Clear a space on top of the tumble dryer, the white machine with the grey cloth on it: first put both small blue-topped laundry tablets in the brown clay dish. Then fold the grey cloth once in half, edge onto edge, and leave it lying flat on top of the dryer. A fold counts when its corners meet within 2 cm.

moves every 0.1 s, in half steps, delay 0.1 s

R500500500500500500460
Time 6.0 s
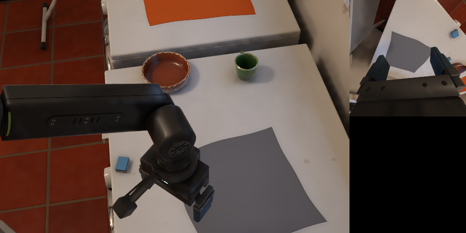C553 R493679338500600500420500561094

R492508512500496500500
R479522528502492499500
R465538546503486497500
R454550560504482499500
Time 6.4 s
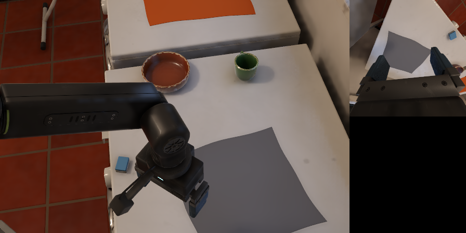C553 R491682341501600500418500557090

R447556568504480499500
R444558571504480499500
R445558572504478499500
R445558572504478499500
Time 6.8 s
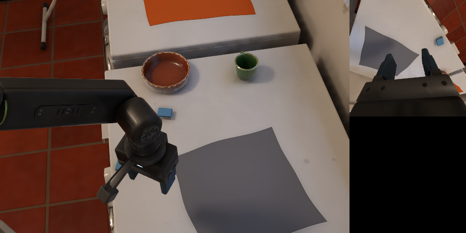C553 R480694356501600503411500545055

R444558571504478499500
R444556571504480499500
R448556570504480499500
R450554566504480499500
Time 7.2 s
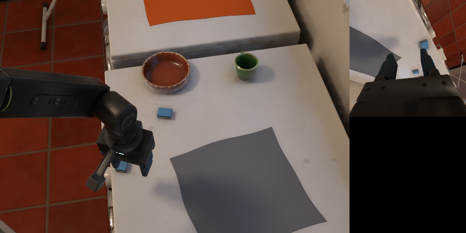C553 R468706371502600506405500530054

R457544555504484499500
R469532541504488499500
R483518524
hold
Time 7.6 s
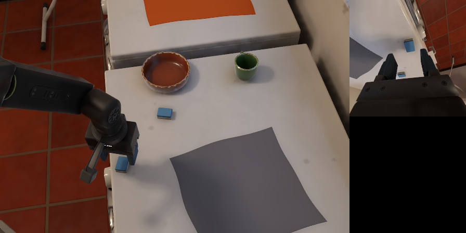C553 R460715381502600508402500520054

R500500503500498500500
hold
hold
R498520501497498500500
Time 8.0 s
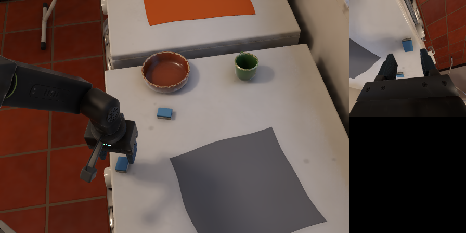C553 R460715382502600508402500519054

R498540504496494501500
R498552504496494501500
R500550503497496500500
R501544502
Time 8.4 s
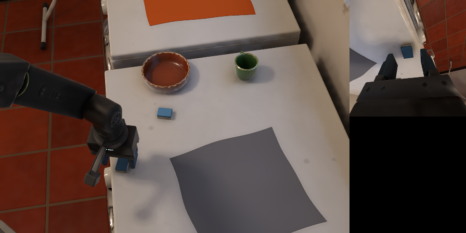C553 R459723382501600506401500516054

R501534502
R501518502
R500506500
hold
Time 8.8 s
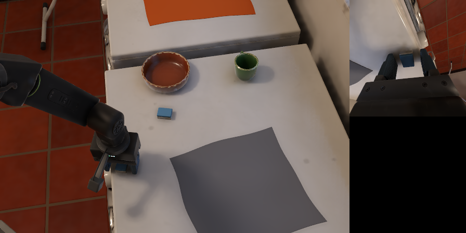C553 R460729383501600505401501515054

R500500500498500501495
hold
hold
R499500498500500500495
hold
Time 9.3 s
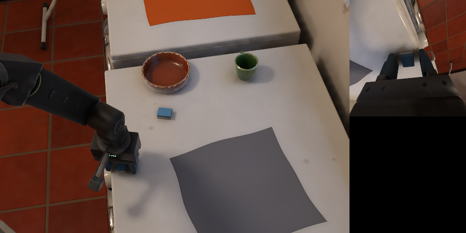C553 R460729383501600505401500515049

R500500500500500500495
hold
R500500500500500500495
hold
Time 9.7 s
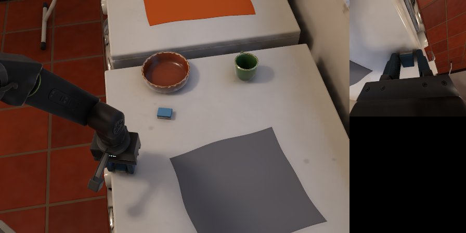C553 R460729383501600505401500515039

R500500500500500500495
hold
R500500500500500500495
hold
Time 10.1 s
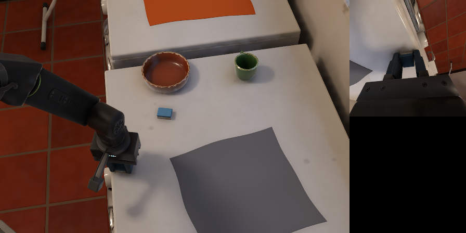C553 R460729383501600505401500515029

R500500500500500500495
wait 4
R500472500
R501444502
R509426521502504499500
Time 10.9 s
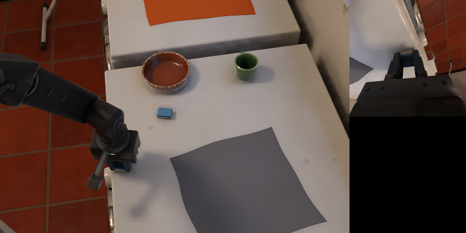C553 R460725383501600505401500515025

R518426547503508500500
R529450577503510500500
R537480596504514499500
R539498605504516499500
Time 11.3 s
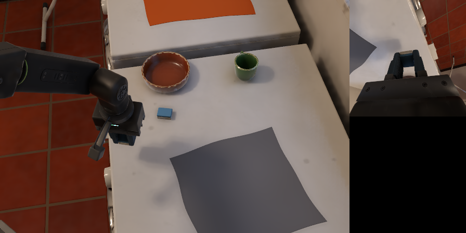C553 R464713394502600506402500521025

R540500607506516498500
R541500608506514498500
R541500608506514498500
R540500607504516499500
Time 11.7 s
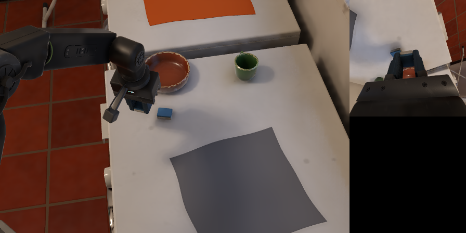C553 R472713417503600509405500532025

R540500607503516497500
R540502607505516496500
R539502605506514498500
R533506592506514498500
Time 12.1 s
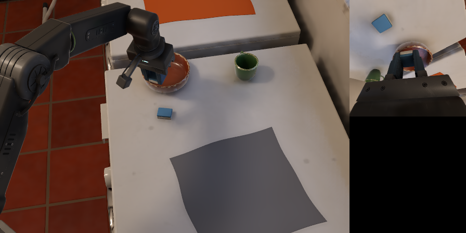C553 R481713439506599511410501543025

R529510577504512499500
R526518564504510499500
R518542542
R508562519
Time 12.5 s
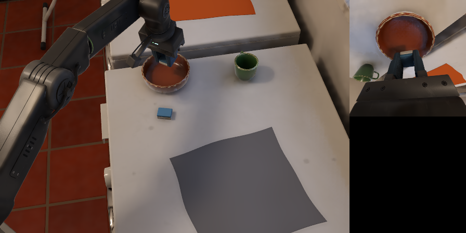C553 R486716454507599513413500550025

R502560506
R500544503
R500524500
hold
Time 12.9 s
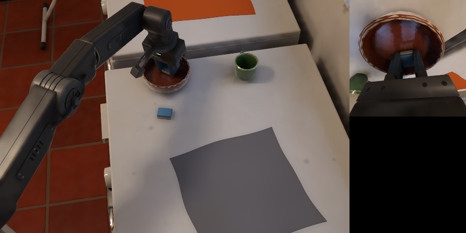C553 R487727456508599513413500550025

hold
hold
R500500500500500500510
R500500500500500500508
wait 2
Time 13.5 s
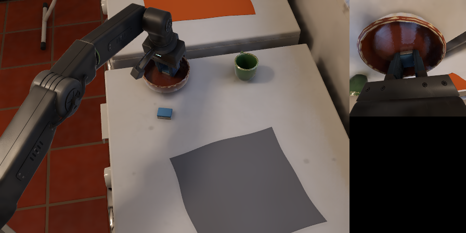C553 R487727456508599514413500550025

hold
hold
R500488500
R500464500
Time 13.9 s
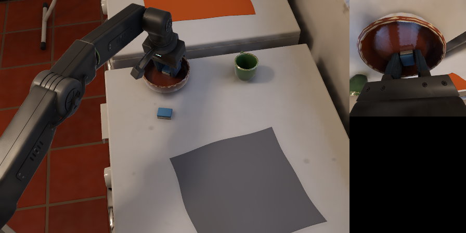C553 R487727456508599514413500550033

R498442491500500500529
R496428480500498500500
R496438457496490501500
R493464431491478502500
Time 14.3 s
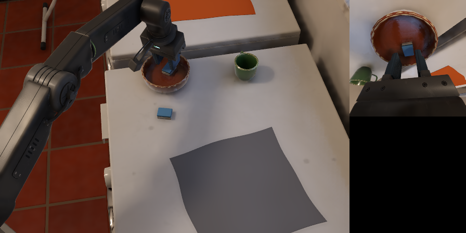C553 R486717454508599514413500549036

R492490411488472504500
R491504402487470506500
R492508404488470504500
R493508408488472504500
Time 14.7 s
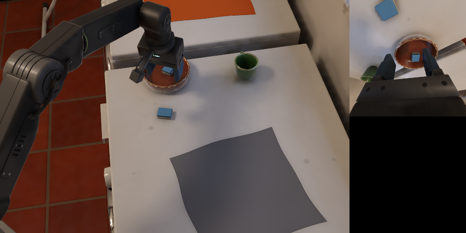C553 R485713437503600508406501533062

R494506423490478503500
R496506444491484502500
R496504467494490502500
R499502486
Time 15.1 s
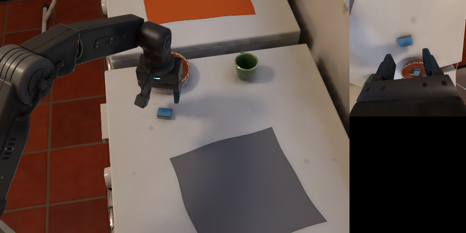C553 R484714421501600501401500517062

hold
hold
R503522500
R503544500500498500500
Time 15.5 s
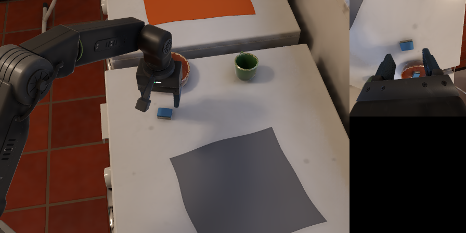C553 R484715419500600500401500515062

R503556500
R500554500
R500548500
R500536500
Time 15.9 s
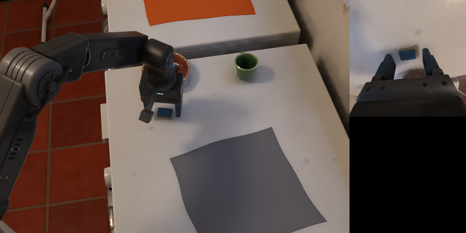C553 R484726419500600500401500514062

R500520500
hold
hold
R500500500500500500495
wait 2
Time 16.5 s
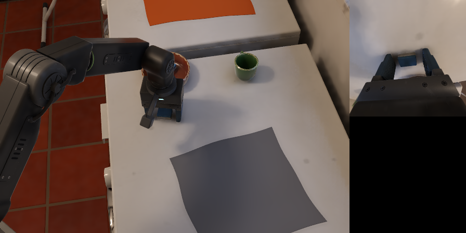C553 R484729419500600500401500514062

hold
R500500500500500500495
R500500500500500500495
R500500500500500500495
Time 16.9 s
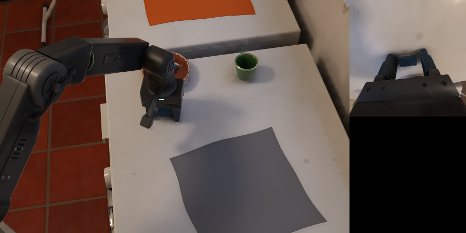C553 R484730419500600500401500514052

R500500500500500500495
R500500500500500500495
R500500500500500500495
R500500500500500500495
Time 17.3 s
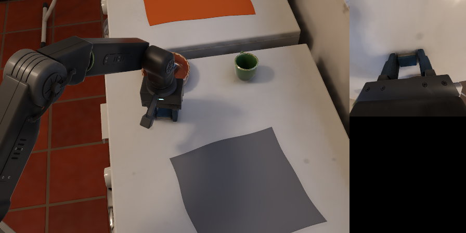C553 R484730419500600500401500514042

R500500500500500500495
R500500500500500500495
R500500500500500500495
hold
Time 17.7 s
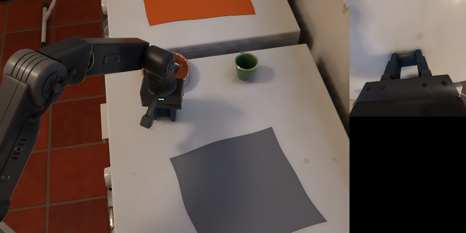C553 R484730419500600500401500514035

hold
R500500500500500500495
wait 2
R500476500
R500450503
R500432516500504500500
R498432532500510500500
R498448555500520500500
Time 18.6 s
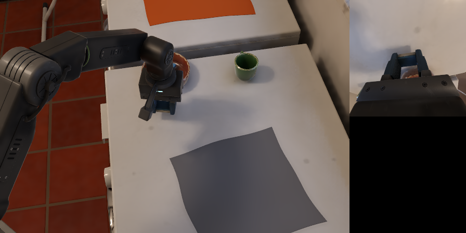C553 R484721420500600500401500515035

R498474571500530500500
R495492583500534500500
R496502588500534500500
R497516582500530500500
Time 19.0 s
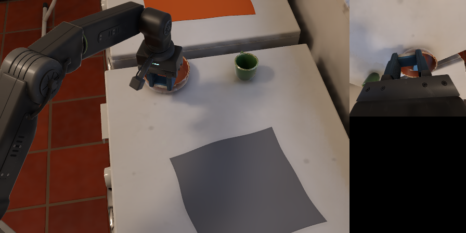C553 R483714434500600500406500534035

R498532568502526499500
R499548540502516499500
R500558516
R503552503
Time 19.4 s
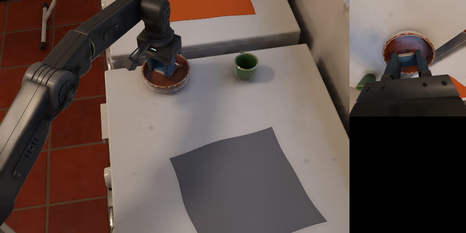C553 R483720447500600499414500550035

R500538500
R500520500
R500508500
hold
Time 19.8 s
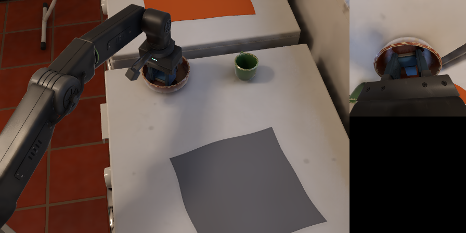C553 R483728448500600500414500550035

hold
R500500500500500500510
R500500500500500500508
hold
hold
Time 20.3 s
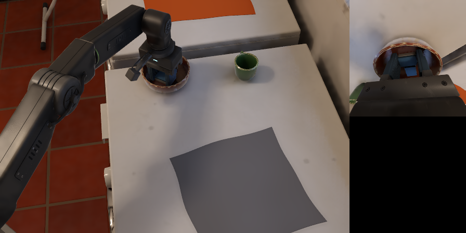C553 R483728448500600500414500550042

R500494500
R500472500
R502446496500500500540
R512426477500506500540
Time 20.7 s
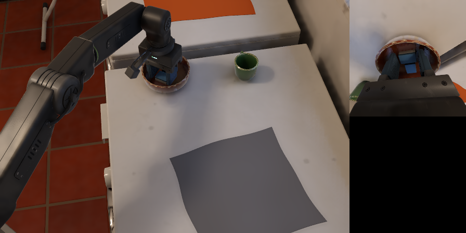C553 R483725448500600500414500550043

R526428456500512500540
R540454429500518500540
R549486411500522500540
R555504402500524500532
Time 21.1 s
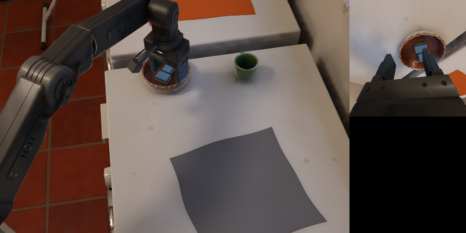C553 R489713437500600500419500559066

R555506402500526500500
R556506401498526501500
R556506401498526501500
R555508402500524500500
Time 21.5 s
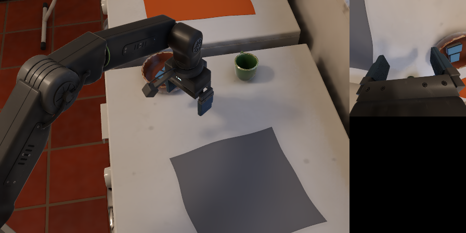C553 R501714416500600500431500573094

R555508402500524500500
R556506401500526500500
R556506401499526498500
R555508402499524498500
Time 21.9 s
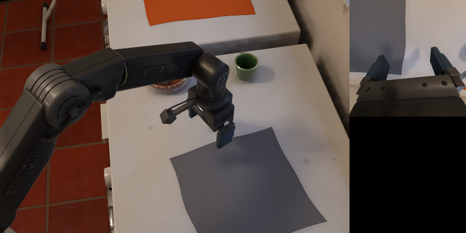C553 R513716395500600501446499584094

R555508402498524501500
R554506405498524501500
R549506411500524500500
R539506430499518498500
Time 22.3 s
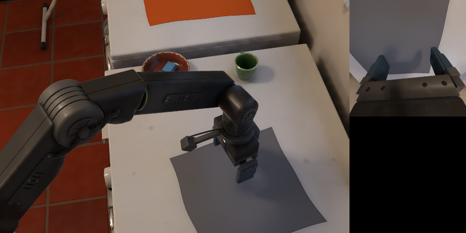C553 R524717375500600500461500592094

R526504453499512498500
R514502476500506500500
hold
hold
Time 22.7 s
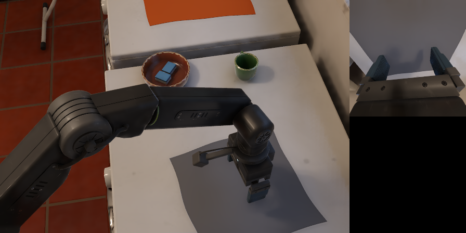C553 R529718366500600500469500595094

hold
R500522500
R501544502
R500550500
R501542502
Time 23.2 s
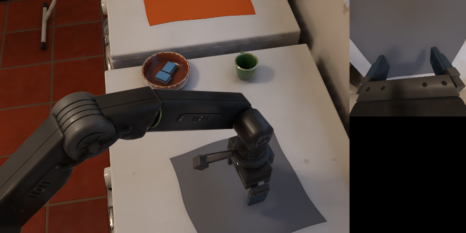C553 R529722366500600500469500595094

R500534500
R500528500
R500516500
hold
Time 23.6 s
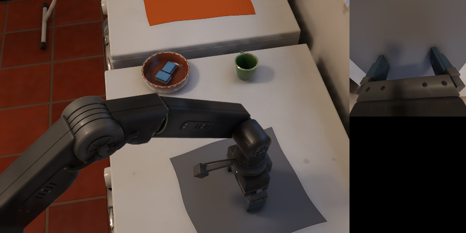C553 R529729367500600500469500595094

R500510500500500500493
hold
hold
R497510500
R497510500500500500493
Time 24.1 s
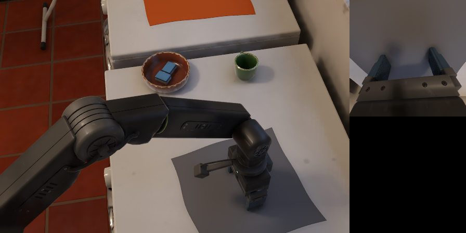C553 R529729367500600500469500595087

hold
R497510500498500501493
hold
R499510498500500500493
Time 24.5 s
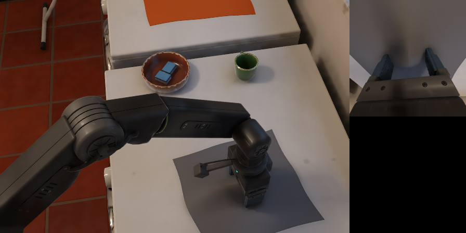C553 R529729367500600500469500595074

hold
R497510497500500500493
hold
R496510498498500501493
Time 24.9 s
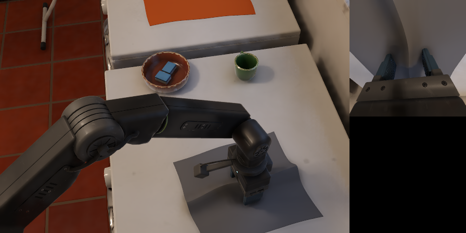C553 R529729367501600500468500595060

hold
R497510500500500500493
hold
R499510498498500501493
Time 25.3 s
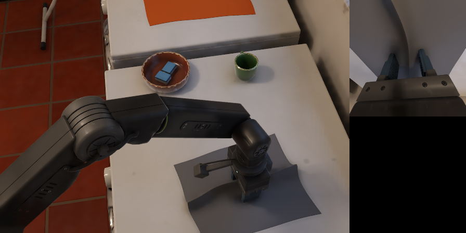C553 R529729367501600500468500595047

hold
R497510500500500500493
hold
R497510497500500500493
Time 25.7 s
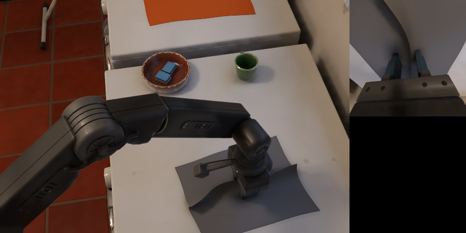C553 R529729367501600500468500595033

hold
R496510498498500501493
hold
R497510500500500500493
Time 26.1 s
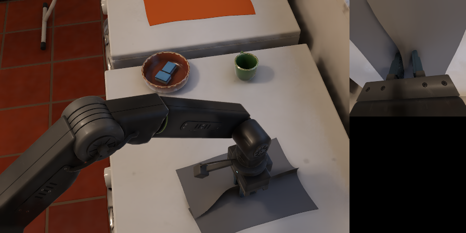C553 R529729367501600500468500595020

hold
R499510498498500501494
hold
R499510498500500500497
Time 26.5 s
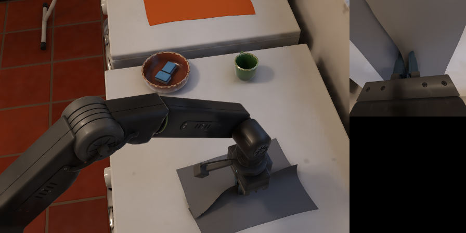C553 R529729367500600500468500595008

hold
R497510497500500500497
hold
hold
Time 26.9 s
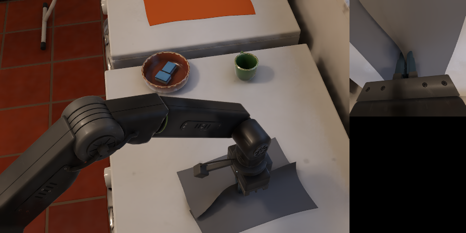C553 R529729367501600500468500595002

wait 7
R497496497
R497480497
R502454496500496500500
R504434492500492500500
R507422489500490500500
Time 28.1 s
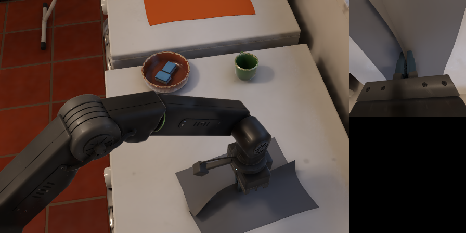C553 R529725366501600500467500595002

R507418489498492501500
R505422491498492501500
R501432494500490500500
R498452504500490500500
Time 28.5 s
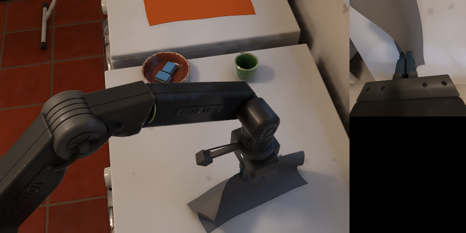C553 R530709364500600500461501592002

R493474516501490502500
R482498538
R473514555
R469530564
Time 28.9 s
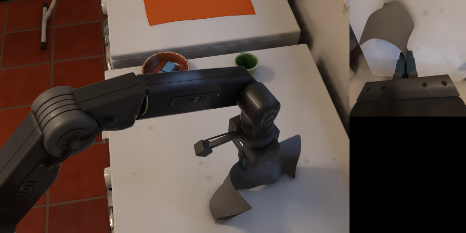C553 R528702368500600500456500590002

R469540564
R469548561
R473554555
R475556551
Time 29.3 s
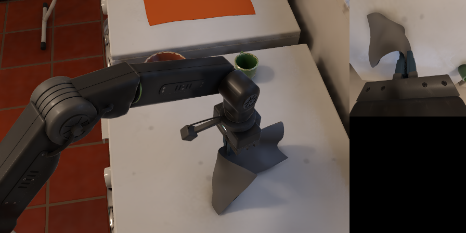C553 R522710381500600500456500590002

R476556547
R477554544
R478548546499500498500
R478536546491500495500
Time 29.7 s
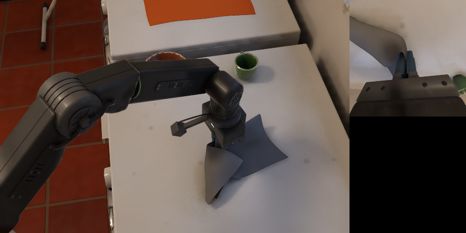C553 R517722391500600500456500590002

R478522546482498491500
R477510544474498487500
R480504542469500484500
R484502534466500484500
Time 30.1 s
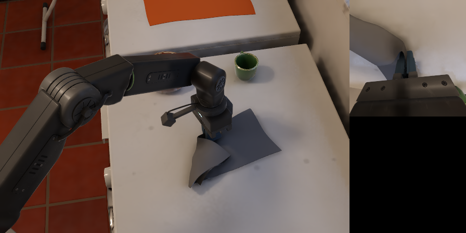C553 R512727400506599488456513589002

R487500526466500484500
R491500520466500484500
R493500516465500482500
R493498513468500482500
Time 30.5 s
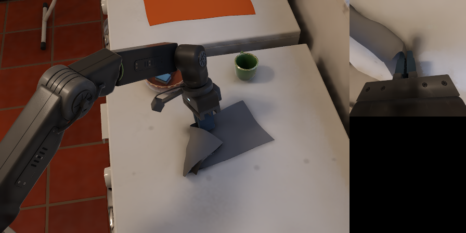C553 R509727406517592465459539582002

R493498513469500484500
R495498509472500487500
R495500507474500487500
R502500499485500491500
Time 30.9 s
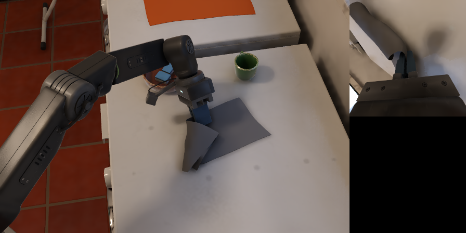C553 R508727409527579445465561571002

R505502491
R509504482
R509504482
R506502488
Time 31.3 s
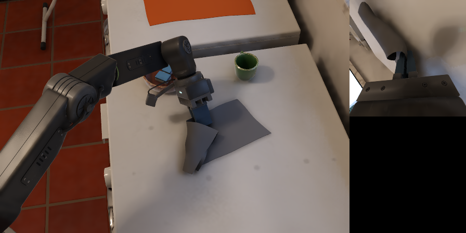C553 R509727408530574440467567567002

R502500496
hold
hold
R500500500498500501513
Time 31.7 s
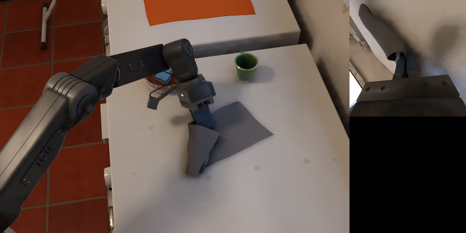C553 R509727406530574440467567567002

hold
hold
hold
R497504505
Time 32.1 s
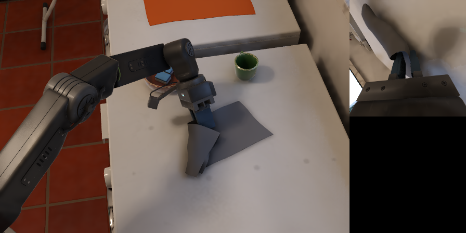C553 R510727406529574440467567566014

R489494519
R484482534501498502513
R483470537504500502500
R485466530507500502500
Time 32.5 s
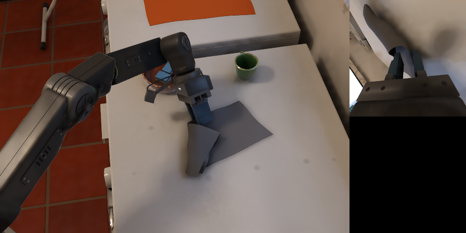C553 R507724410530574440467567567027

R489464522516500507500
R491464515524500511500
R496462508530500515500
R498460507531500516500
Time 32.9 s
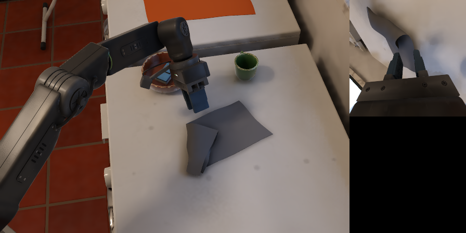C553 R505717414525583450463555575027

R498458507531500516500
R495458507531500516500
R497460505530500515500
R499462506528500513500
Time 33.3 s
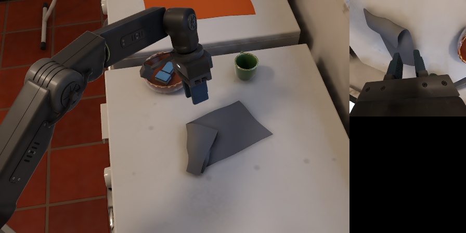C553 R504708416515595471458533585027

R498470504522500511500
R500478503513500507500
hold
R500498500
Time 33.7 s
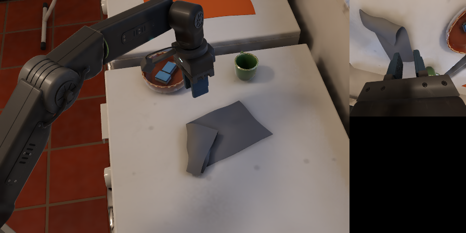C553 R504703417508598484456518588027

hold
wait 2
R500500500500492503512
R502500499498480504500
R503500495497466505500
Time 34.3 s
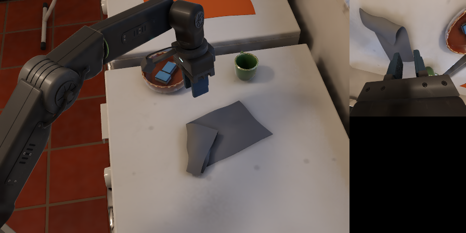C553 R504703417508598484452518586027

R505500493493454508500
R505502491489438509500
R507504489486426511500
R507504489483420514500
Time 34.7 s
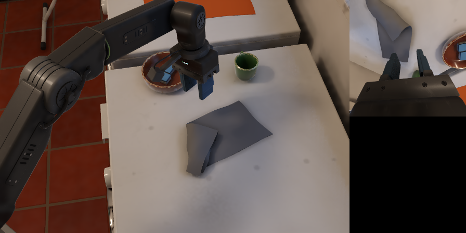C553 R505703415509598481423519561039

R507504489481418515500
R507506489480420516500
R507508489478420518500
R507510489475420517500
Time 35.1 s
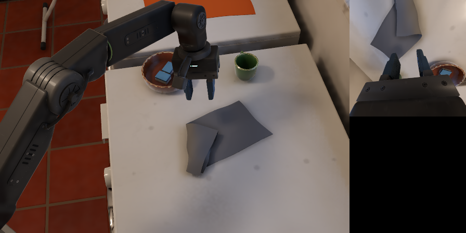C553 R507704413511596473401513506039

R507510489474422521500
R507512489470424524500
R507514489470424527500
R507514489469426528500
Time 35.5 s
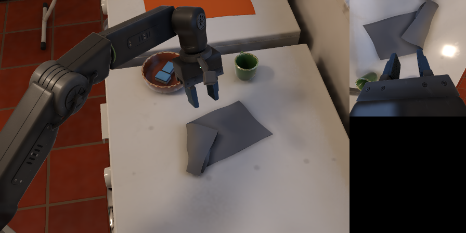C553 R508706410514591462413493451039

R507516489467426532500
R507518489465428533500
R507520489463430537500
R507522489461434541500
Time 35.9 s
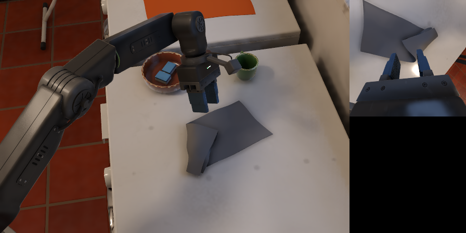C553 R510710408517584449454461420039

R507522489461436541500
R505520491466446538500
R505518493471458534500
R503514495477470526500
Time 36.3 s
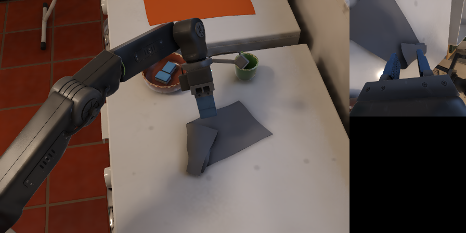C553 R511714406519574435503434425039

R502510496485480517500
R502504499493490508500
hold
hold
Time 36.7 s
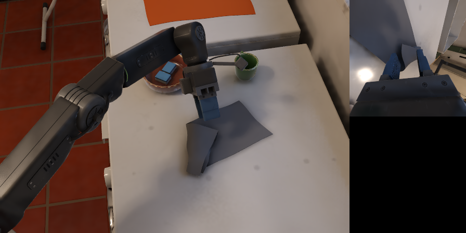C553 R511716406520570431520428433039

R504510489
R505522478
R509526472
R507524474
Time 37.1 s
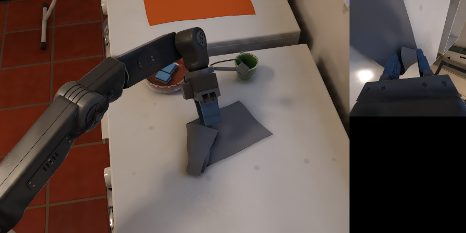C553 R512719403520570431520428433039

R508522475
R505520478
R504514486
hold
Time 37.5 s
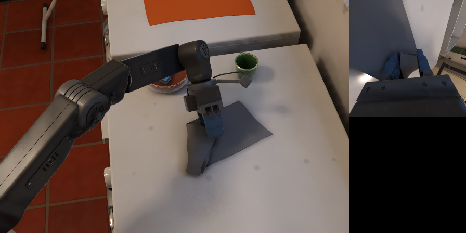C553 R514723398520570431520428433039

hold
R500500500500500500493
hold
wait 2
R500500500500500500493
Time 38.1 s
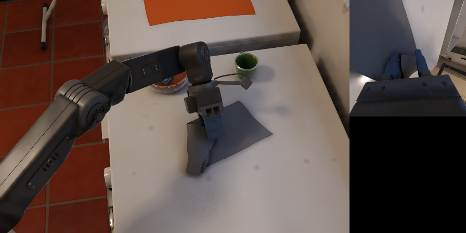C553 R514724398520570431520428433032

hold
R500500500500500500493
hold
R500500500500500500493
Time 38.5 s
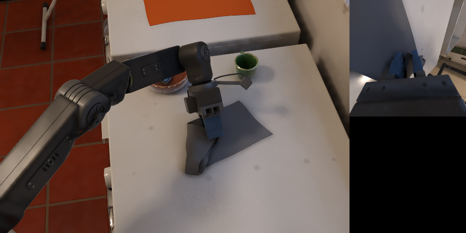C553 R514724398520570431520428433018

hold
R500498500500500500496
hold
R500500500500500500497
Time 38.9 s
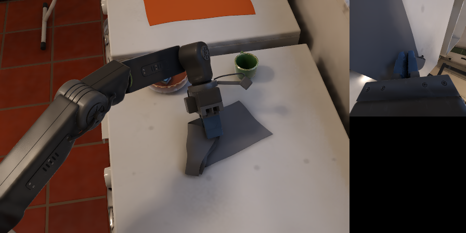C553 R514723398520570431520428433004

hold
hold
hold
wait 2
R499496498499504496500
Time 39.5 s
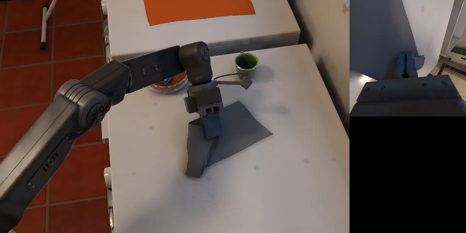C553 R514723398520570431520428433002

R497494497501510492500
R493490495504518486500
R489488493505524481500
R486484489506532472500
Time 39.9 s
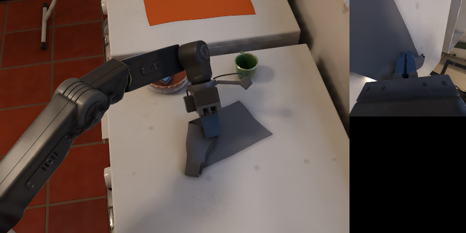C553 R513722397519570431508429430002

R480482488508540468500
R477482488508546465500
R476482489508546462500
R474484487507546461500
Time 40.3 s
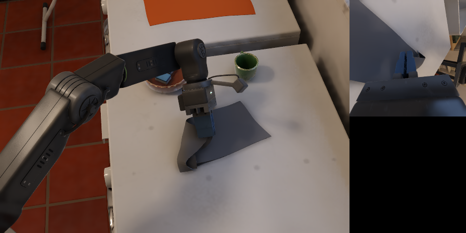C553 R509718394515569429471435430002

R473486489507548461500
R471488490505548462500
R468488492505548462500
R467490494505548462500
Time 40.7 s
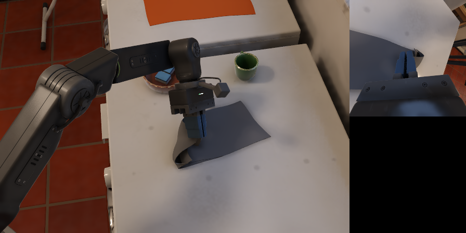C553 R503715392510569428433452444002

R467490494504548461500
R467494494503548462500
R467494494503548462500
R465496495503548462500
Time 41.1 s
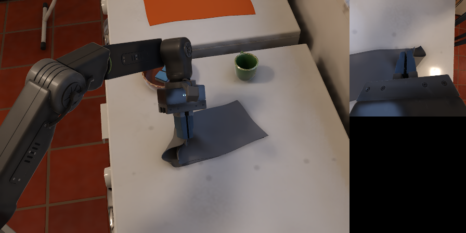C553 R496714390505569428407476471002

R465498498503548462500
R464502500500548462500
R464502500500548462500
R464504500500546462500
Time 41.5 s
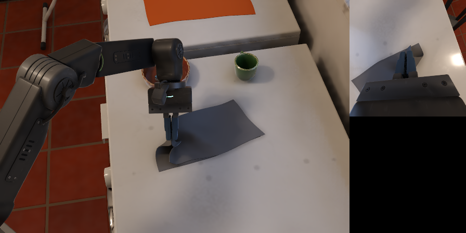C553 R488714390499569428400504504002

R466506502500546462500
R467508504498546463500
R471508505498548463500
R471510505497546461500
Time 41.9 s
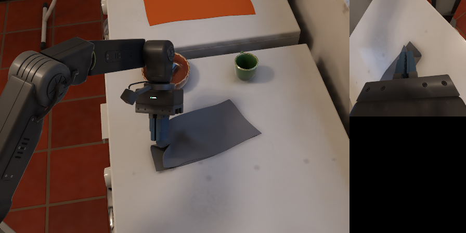C553 R481715391495570429412530536002

R471512508497546461500
R472514510497544461500
R475516510497544464500
R478516510495544463500
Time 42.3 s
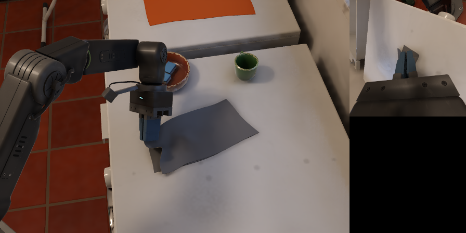C553 R475718392491570429439552560002

R479518512495544463500
R480520514495544463500
R482520512495544463500
R484520513495542463500
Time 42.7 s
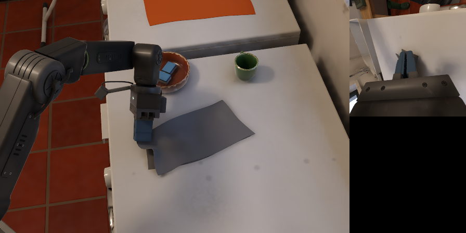C553 R471721395488571430477566571002

R489522512495540465500
R492520512497534471500
R495516509497526477500
R497512505496518483500
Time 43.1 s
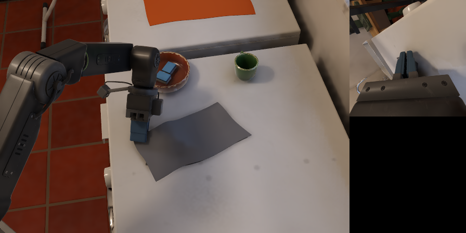C553 R469725397486572432512569571002

R497510503498512488500
R500504503501506494500
R498504501
hold
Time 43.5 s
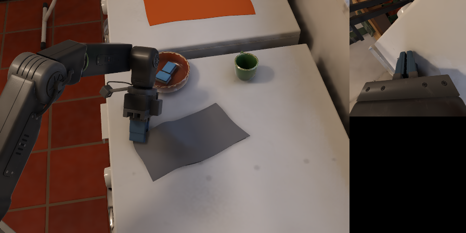C553 R468726398486572432523569568002

hold
R500496500501498504500
R500488497502492509500
R501476494503486513500
R499468493504482517500
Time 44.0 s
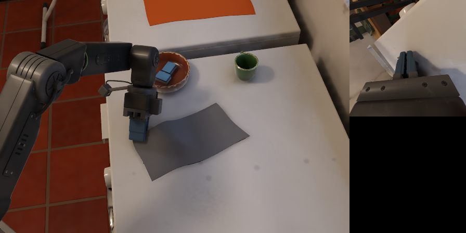C553 R468725398486572432518570570002

R501464492502480519500
R502466490501480520500
R503468487502480519500
R502470486502480519500
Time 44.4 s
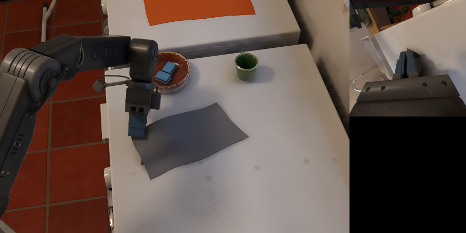C553 R468718396486571431498569572002

R501474489503484516500
R499482493502490512500
R500492497501494507500
hold
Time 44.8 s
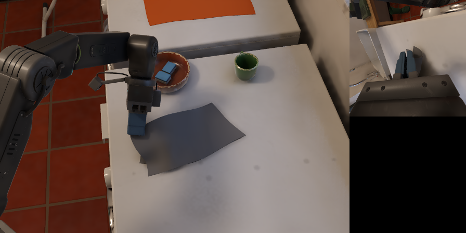C553 R469713394486571431484567572002

hold
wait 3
R497502503
R495506509
R490510516497500500500
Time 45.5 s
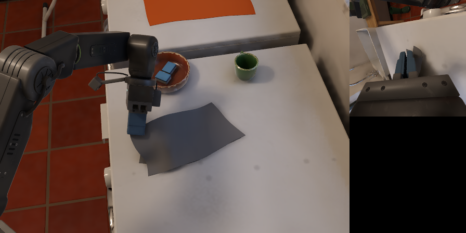C553 R468713394486571431483567572002

R488512520
R486514524499502498500
R487516526
R486516527
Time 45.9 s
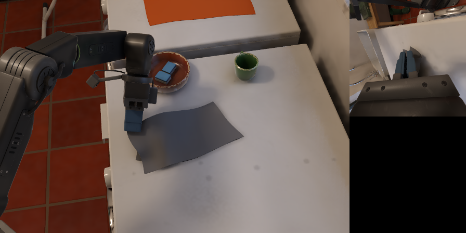C553 R466716399486570430484568571002

R484516525499500498500
R486514524
R486516524499502498500
R487516526
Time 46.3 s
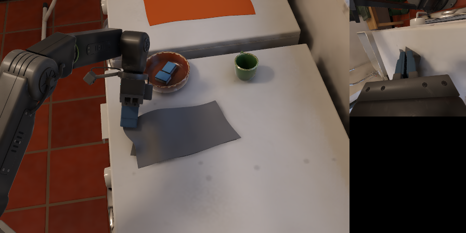C553 R463719404486569429485569571002

R486516524500500497500
R484516525500500497500
R484516525500502497500
R484516525501502494500
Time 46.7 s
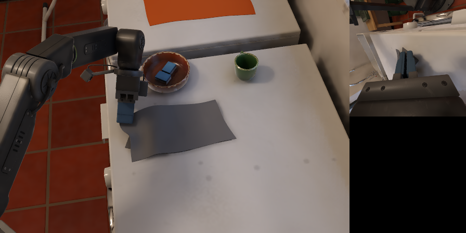C553 R460723409487570429487569571002

R485514523501502494500
R488510517502502496500
R493506511
R497504505
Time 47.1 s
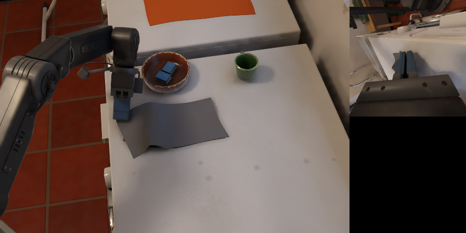C553 R457725413488570430491569571002

hold
hold
R500498500500500500513
R500496500
R500494500
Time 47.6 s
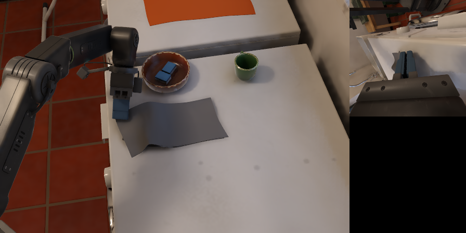C553 R457725414488571430491569572002

R500494500
R499492506
R497488513500500497500
R496480521
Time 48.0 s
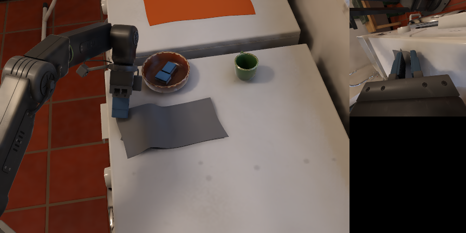C553 R457724415488571430491569572015

R496474527499498498500
R496472527499496498500
R498472520500496497500
R502472512502496496500
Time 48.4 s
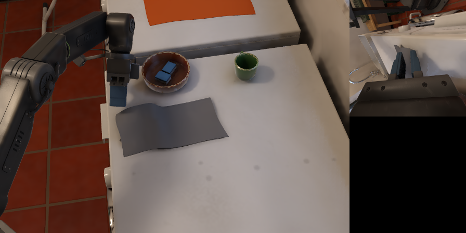C553 R456718420491571430491570571015

R505472506505494496500
R507474505511494494500
R507474505516494495500
R505474503523492494500
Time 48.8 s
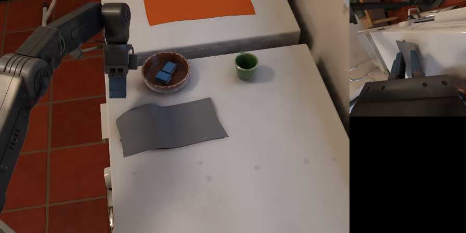C553 R457713421496575434491566575015

R505474503529492495500
R505474503533490496500
R504476502534490498500
R503482500529492497500
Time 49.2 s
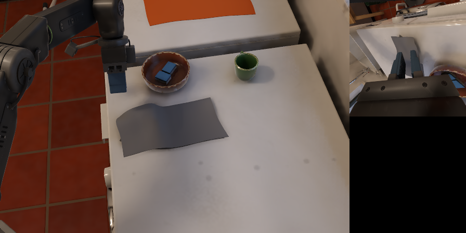C553 R458707422502587451487549586015

R501488502522496498500
R501494502
hold
R500500500500500500500
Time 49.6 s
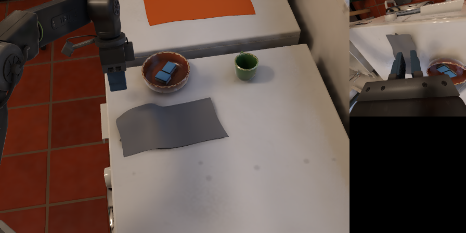C553 R458705422504593462485538591015

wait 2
R498510478508496504526
R495520455517492505500
R492528432526490507500
R487534420530488509500
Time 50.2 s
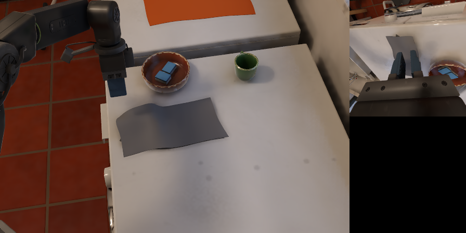C553 R458707418503595468482532593015

R488538412533488509500
R488538415530488509500
R492538432526490507500
R494538454519492505500
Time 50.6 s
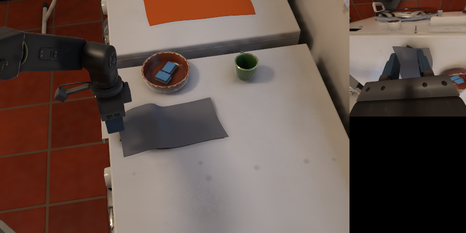C553 R455715400499600490472509596041

R497538474
R498536488
R497524497
hold
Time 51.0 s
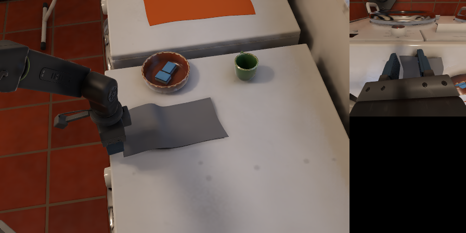C553 R454723394497600499469500595041

R500500500
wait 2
R500510500500502500500
R500518503
R498522501500502500500
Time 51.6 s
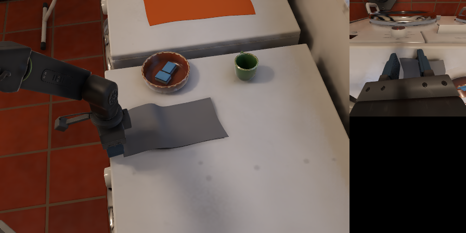C553 R454725394497600499469500595041

R501518502
R503514500
R504510502
R504510502
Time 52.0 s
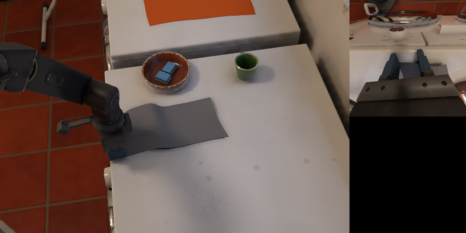C553 R454728394497600499470500595041

R503510500
hold
R499508498500500500495
hold
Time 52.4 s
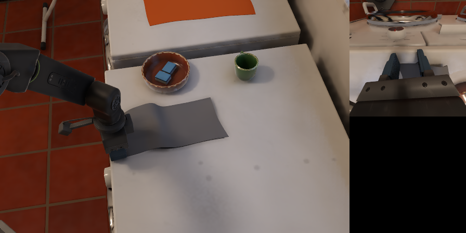C553 R455729394497600499470500595041

hold
hold
hold
R499508498498500501497
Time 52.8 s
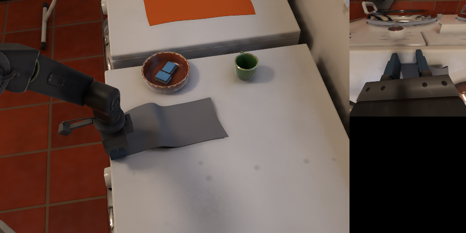C553 R455729394498600500470500595036

hold
hold
R500508497500500503496
R499508496
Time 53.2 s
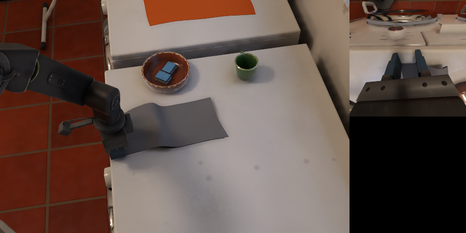C553 R455729394498600499470500595034

R499508493498496501494
R498508488498494501500
R498508488498492501494
R499508486497488503500
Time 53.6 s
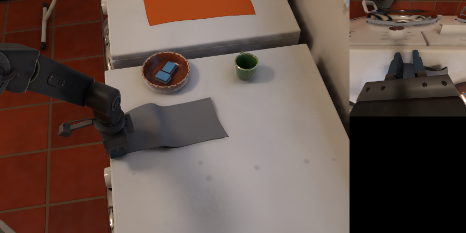C553 R455729394498600500467500595024

R499508486497486503494
R499508486498484501500
R499508486498482501500
R500508484498482501500
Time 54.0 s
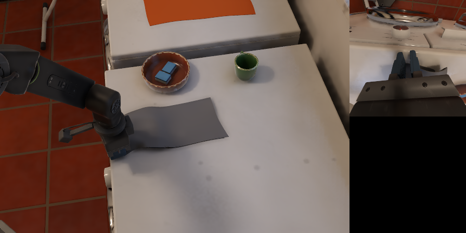C553 R455729392498600499458500591014

R499508486498482501500
R500508490
R499508493497496503500
R498508494
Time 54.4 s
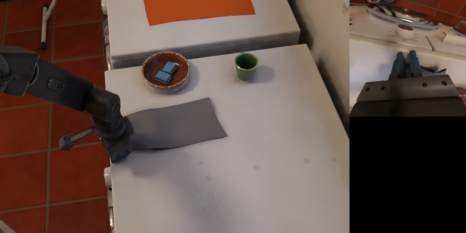C553 R456729390498600499448500586013

hold
hold
R497506493498498501496
R495506491498498501495
R493506488498498501495
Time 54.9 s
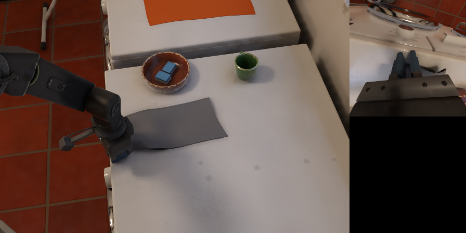C553 R456729390498600499448500585013

R492506486498496501500
R490506485498494501497
R492506483498492501500
R492506481497492503500
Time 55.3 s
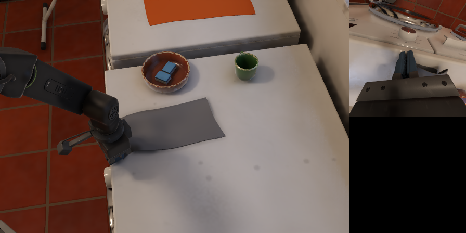C553 R455729388498600499445500584003

R493506482497494503500
R493506485498496501500
R494506489498496501500
hold
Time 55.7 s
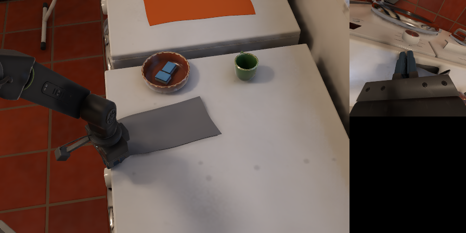C553 R454729385498600499441500581003

R496506495
hold
hold
R497480497
R503454503
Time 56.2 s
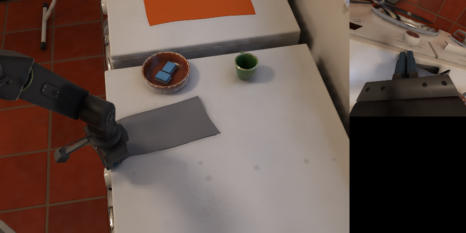C553 R453729384498600498441500580003

R522438524503498497500
R527454527
hold
hold
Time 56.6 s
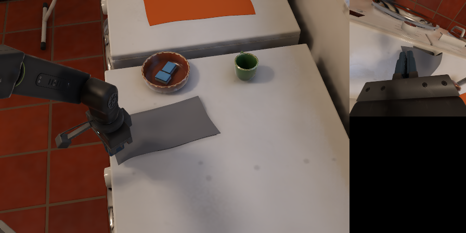C553 R457719388499600499440500580003

hold
R518492519503498497500
R538482541505496493500
R556476560507494489500
R568474571508494488500
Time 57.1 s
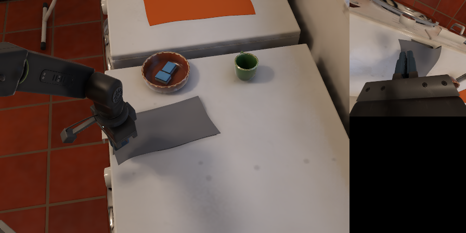C553 R460717392501600501439500579003

R578480578510492490500
R583490577510492490500
R584500576511492488500
R583506574511492488500
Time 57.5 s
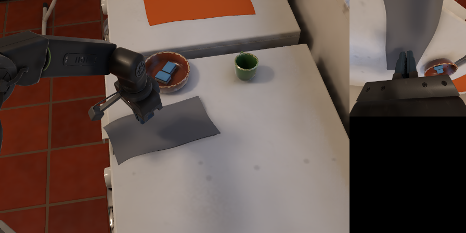C553 R476713408508599508435500576003

R585512573511492488500
R586518572510490490500
R581524571510492490500
R571532566510494490500
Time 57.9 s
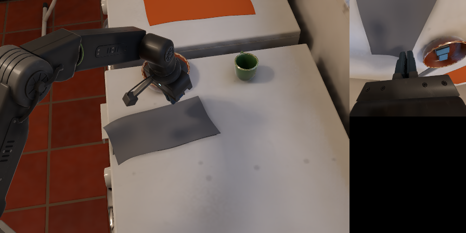C553 R494716423515598515430500571003

R544544552
R518552535503498497500
R502546519
R502534509
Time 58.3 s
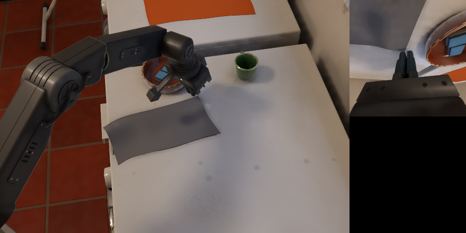C553 R504724434518596520428500569003

R509518508
R516508510
R520504512
R521504514
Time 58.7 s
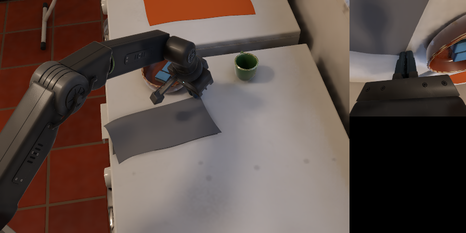C553 R506728436519596520428500569003

R521504514
R523504512
R523504512
R523504512
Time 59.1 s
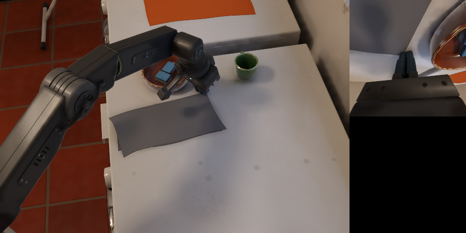C553 R510728439519596520428500569003

R521504514
R520504512
R512504508
hold
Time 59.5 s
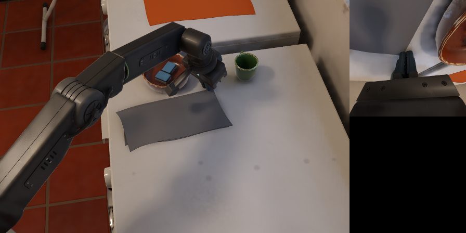C553 R514728442519596520428500569003

hold
hold
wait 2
R499478496
R491452489498500501507
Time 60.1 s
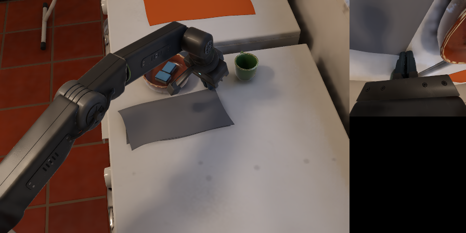C553 R515728442519596520428500569003

R469438474495508504500
R441446455492516509500
R419460442490520513500
R410476436489522514500
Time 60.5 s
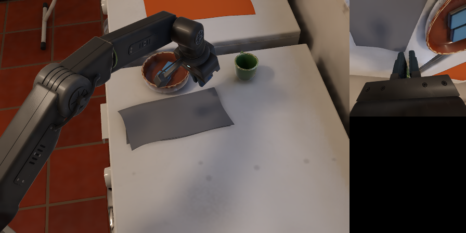C553 R507717436516598515433499574010

R404490436489524514500
R402498435489524514500
R403506437490524513500
R404510439492522512500
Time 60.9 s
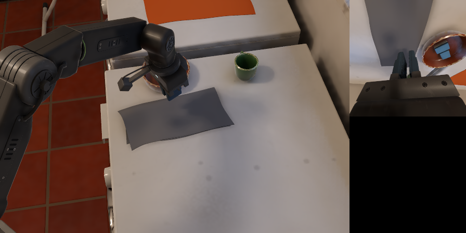C553 R487715422508599506446499584010

R407516442493520511500
R413516447495518509500
R433514459496514508500
R453510471497510505500
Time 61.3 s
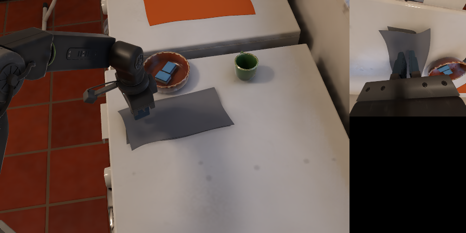C553 R468718410502600501459500591010

R476506486498506504500
hold
R500500500
hold
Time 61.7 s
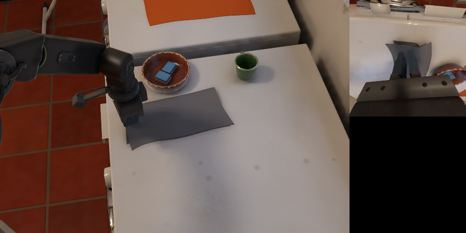C553 R464719408500600500462500593010

hold
R498508504
R498518510
R497520515
R494516518
R492512519
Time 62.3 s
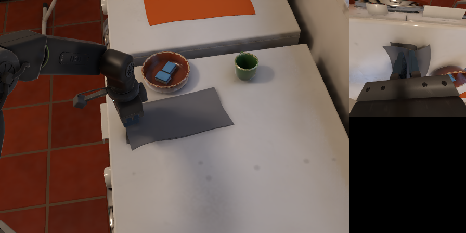C553 R463721409500600500462500593010

R492510519
R492508519
R491506520
R492508519
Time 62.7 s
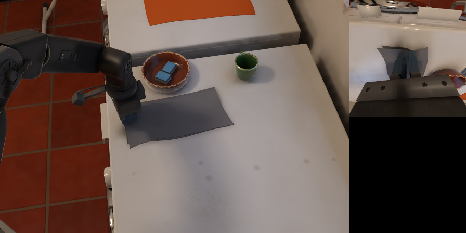C553 R462724413500600500462500593010

R494510518
R496506511
hold
hold
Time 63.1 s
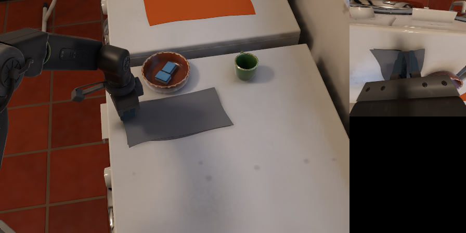C553 R460725417500600500462500593010

hold
R498506504
R496514508
R496516508
R498514507
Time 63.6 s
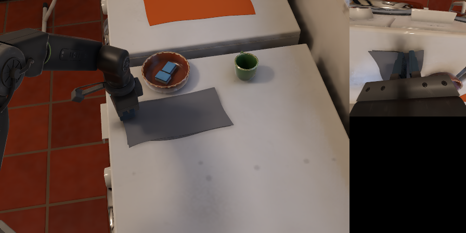C553 R460727418500600500462500593010

R499512506
R498510504
hold
hold
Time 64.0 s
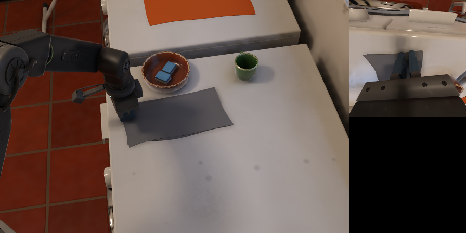C553 R460729419500600500462500593010

R500502500
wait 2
R500478500500500500540
R500452500500500500540
R499426498500500500540
R498412494500500500540
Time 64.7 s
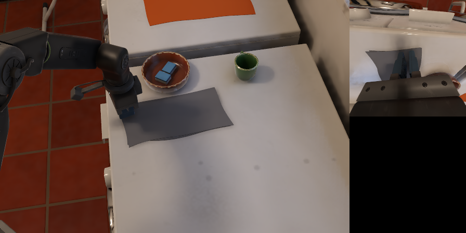C553 R460724419500600500462500592010

R493406482500500500540
R488410469500500500540
R484418461500500500540
R483428460500500500540
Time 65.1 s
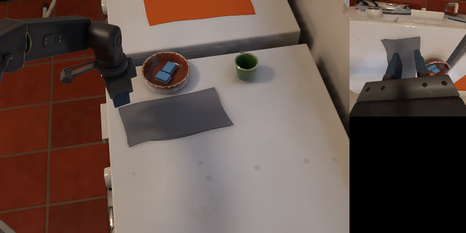C553 R458706415500600500462500592035

R486444467498500501540
R492462478498500501540
R497482490500500500532
hold
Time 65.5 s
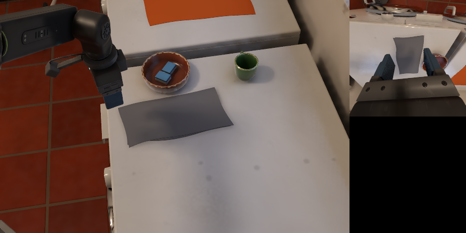C553 R455693409500600500462500592071

R500498500
hold
hold
hold
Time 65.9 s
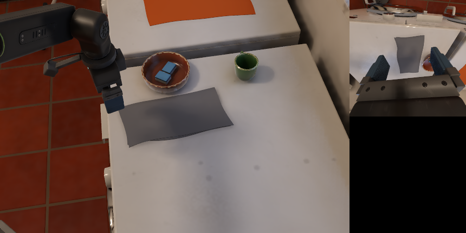C553 R455692408500600501462499592094

hold
hold
hold
hold
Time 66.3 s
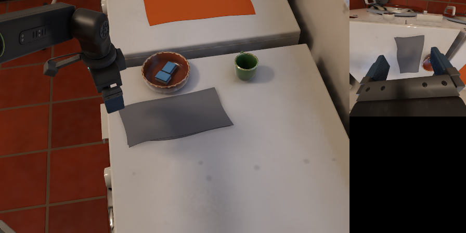C553 R455692408500600501462499592094

hold
hold
hold
hold
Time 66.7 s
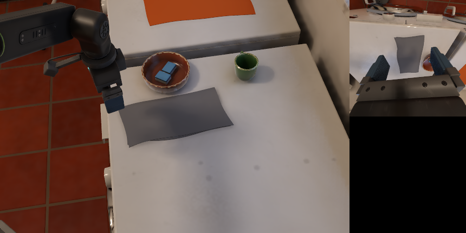C553 R455692408500600501462499592094

done
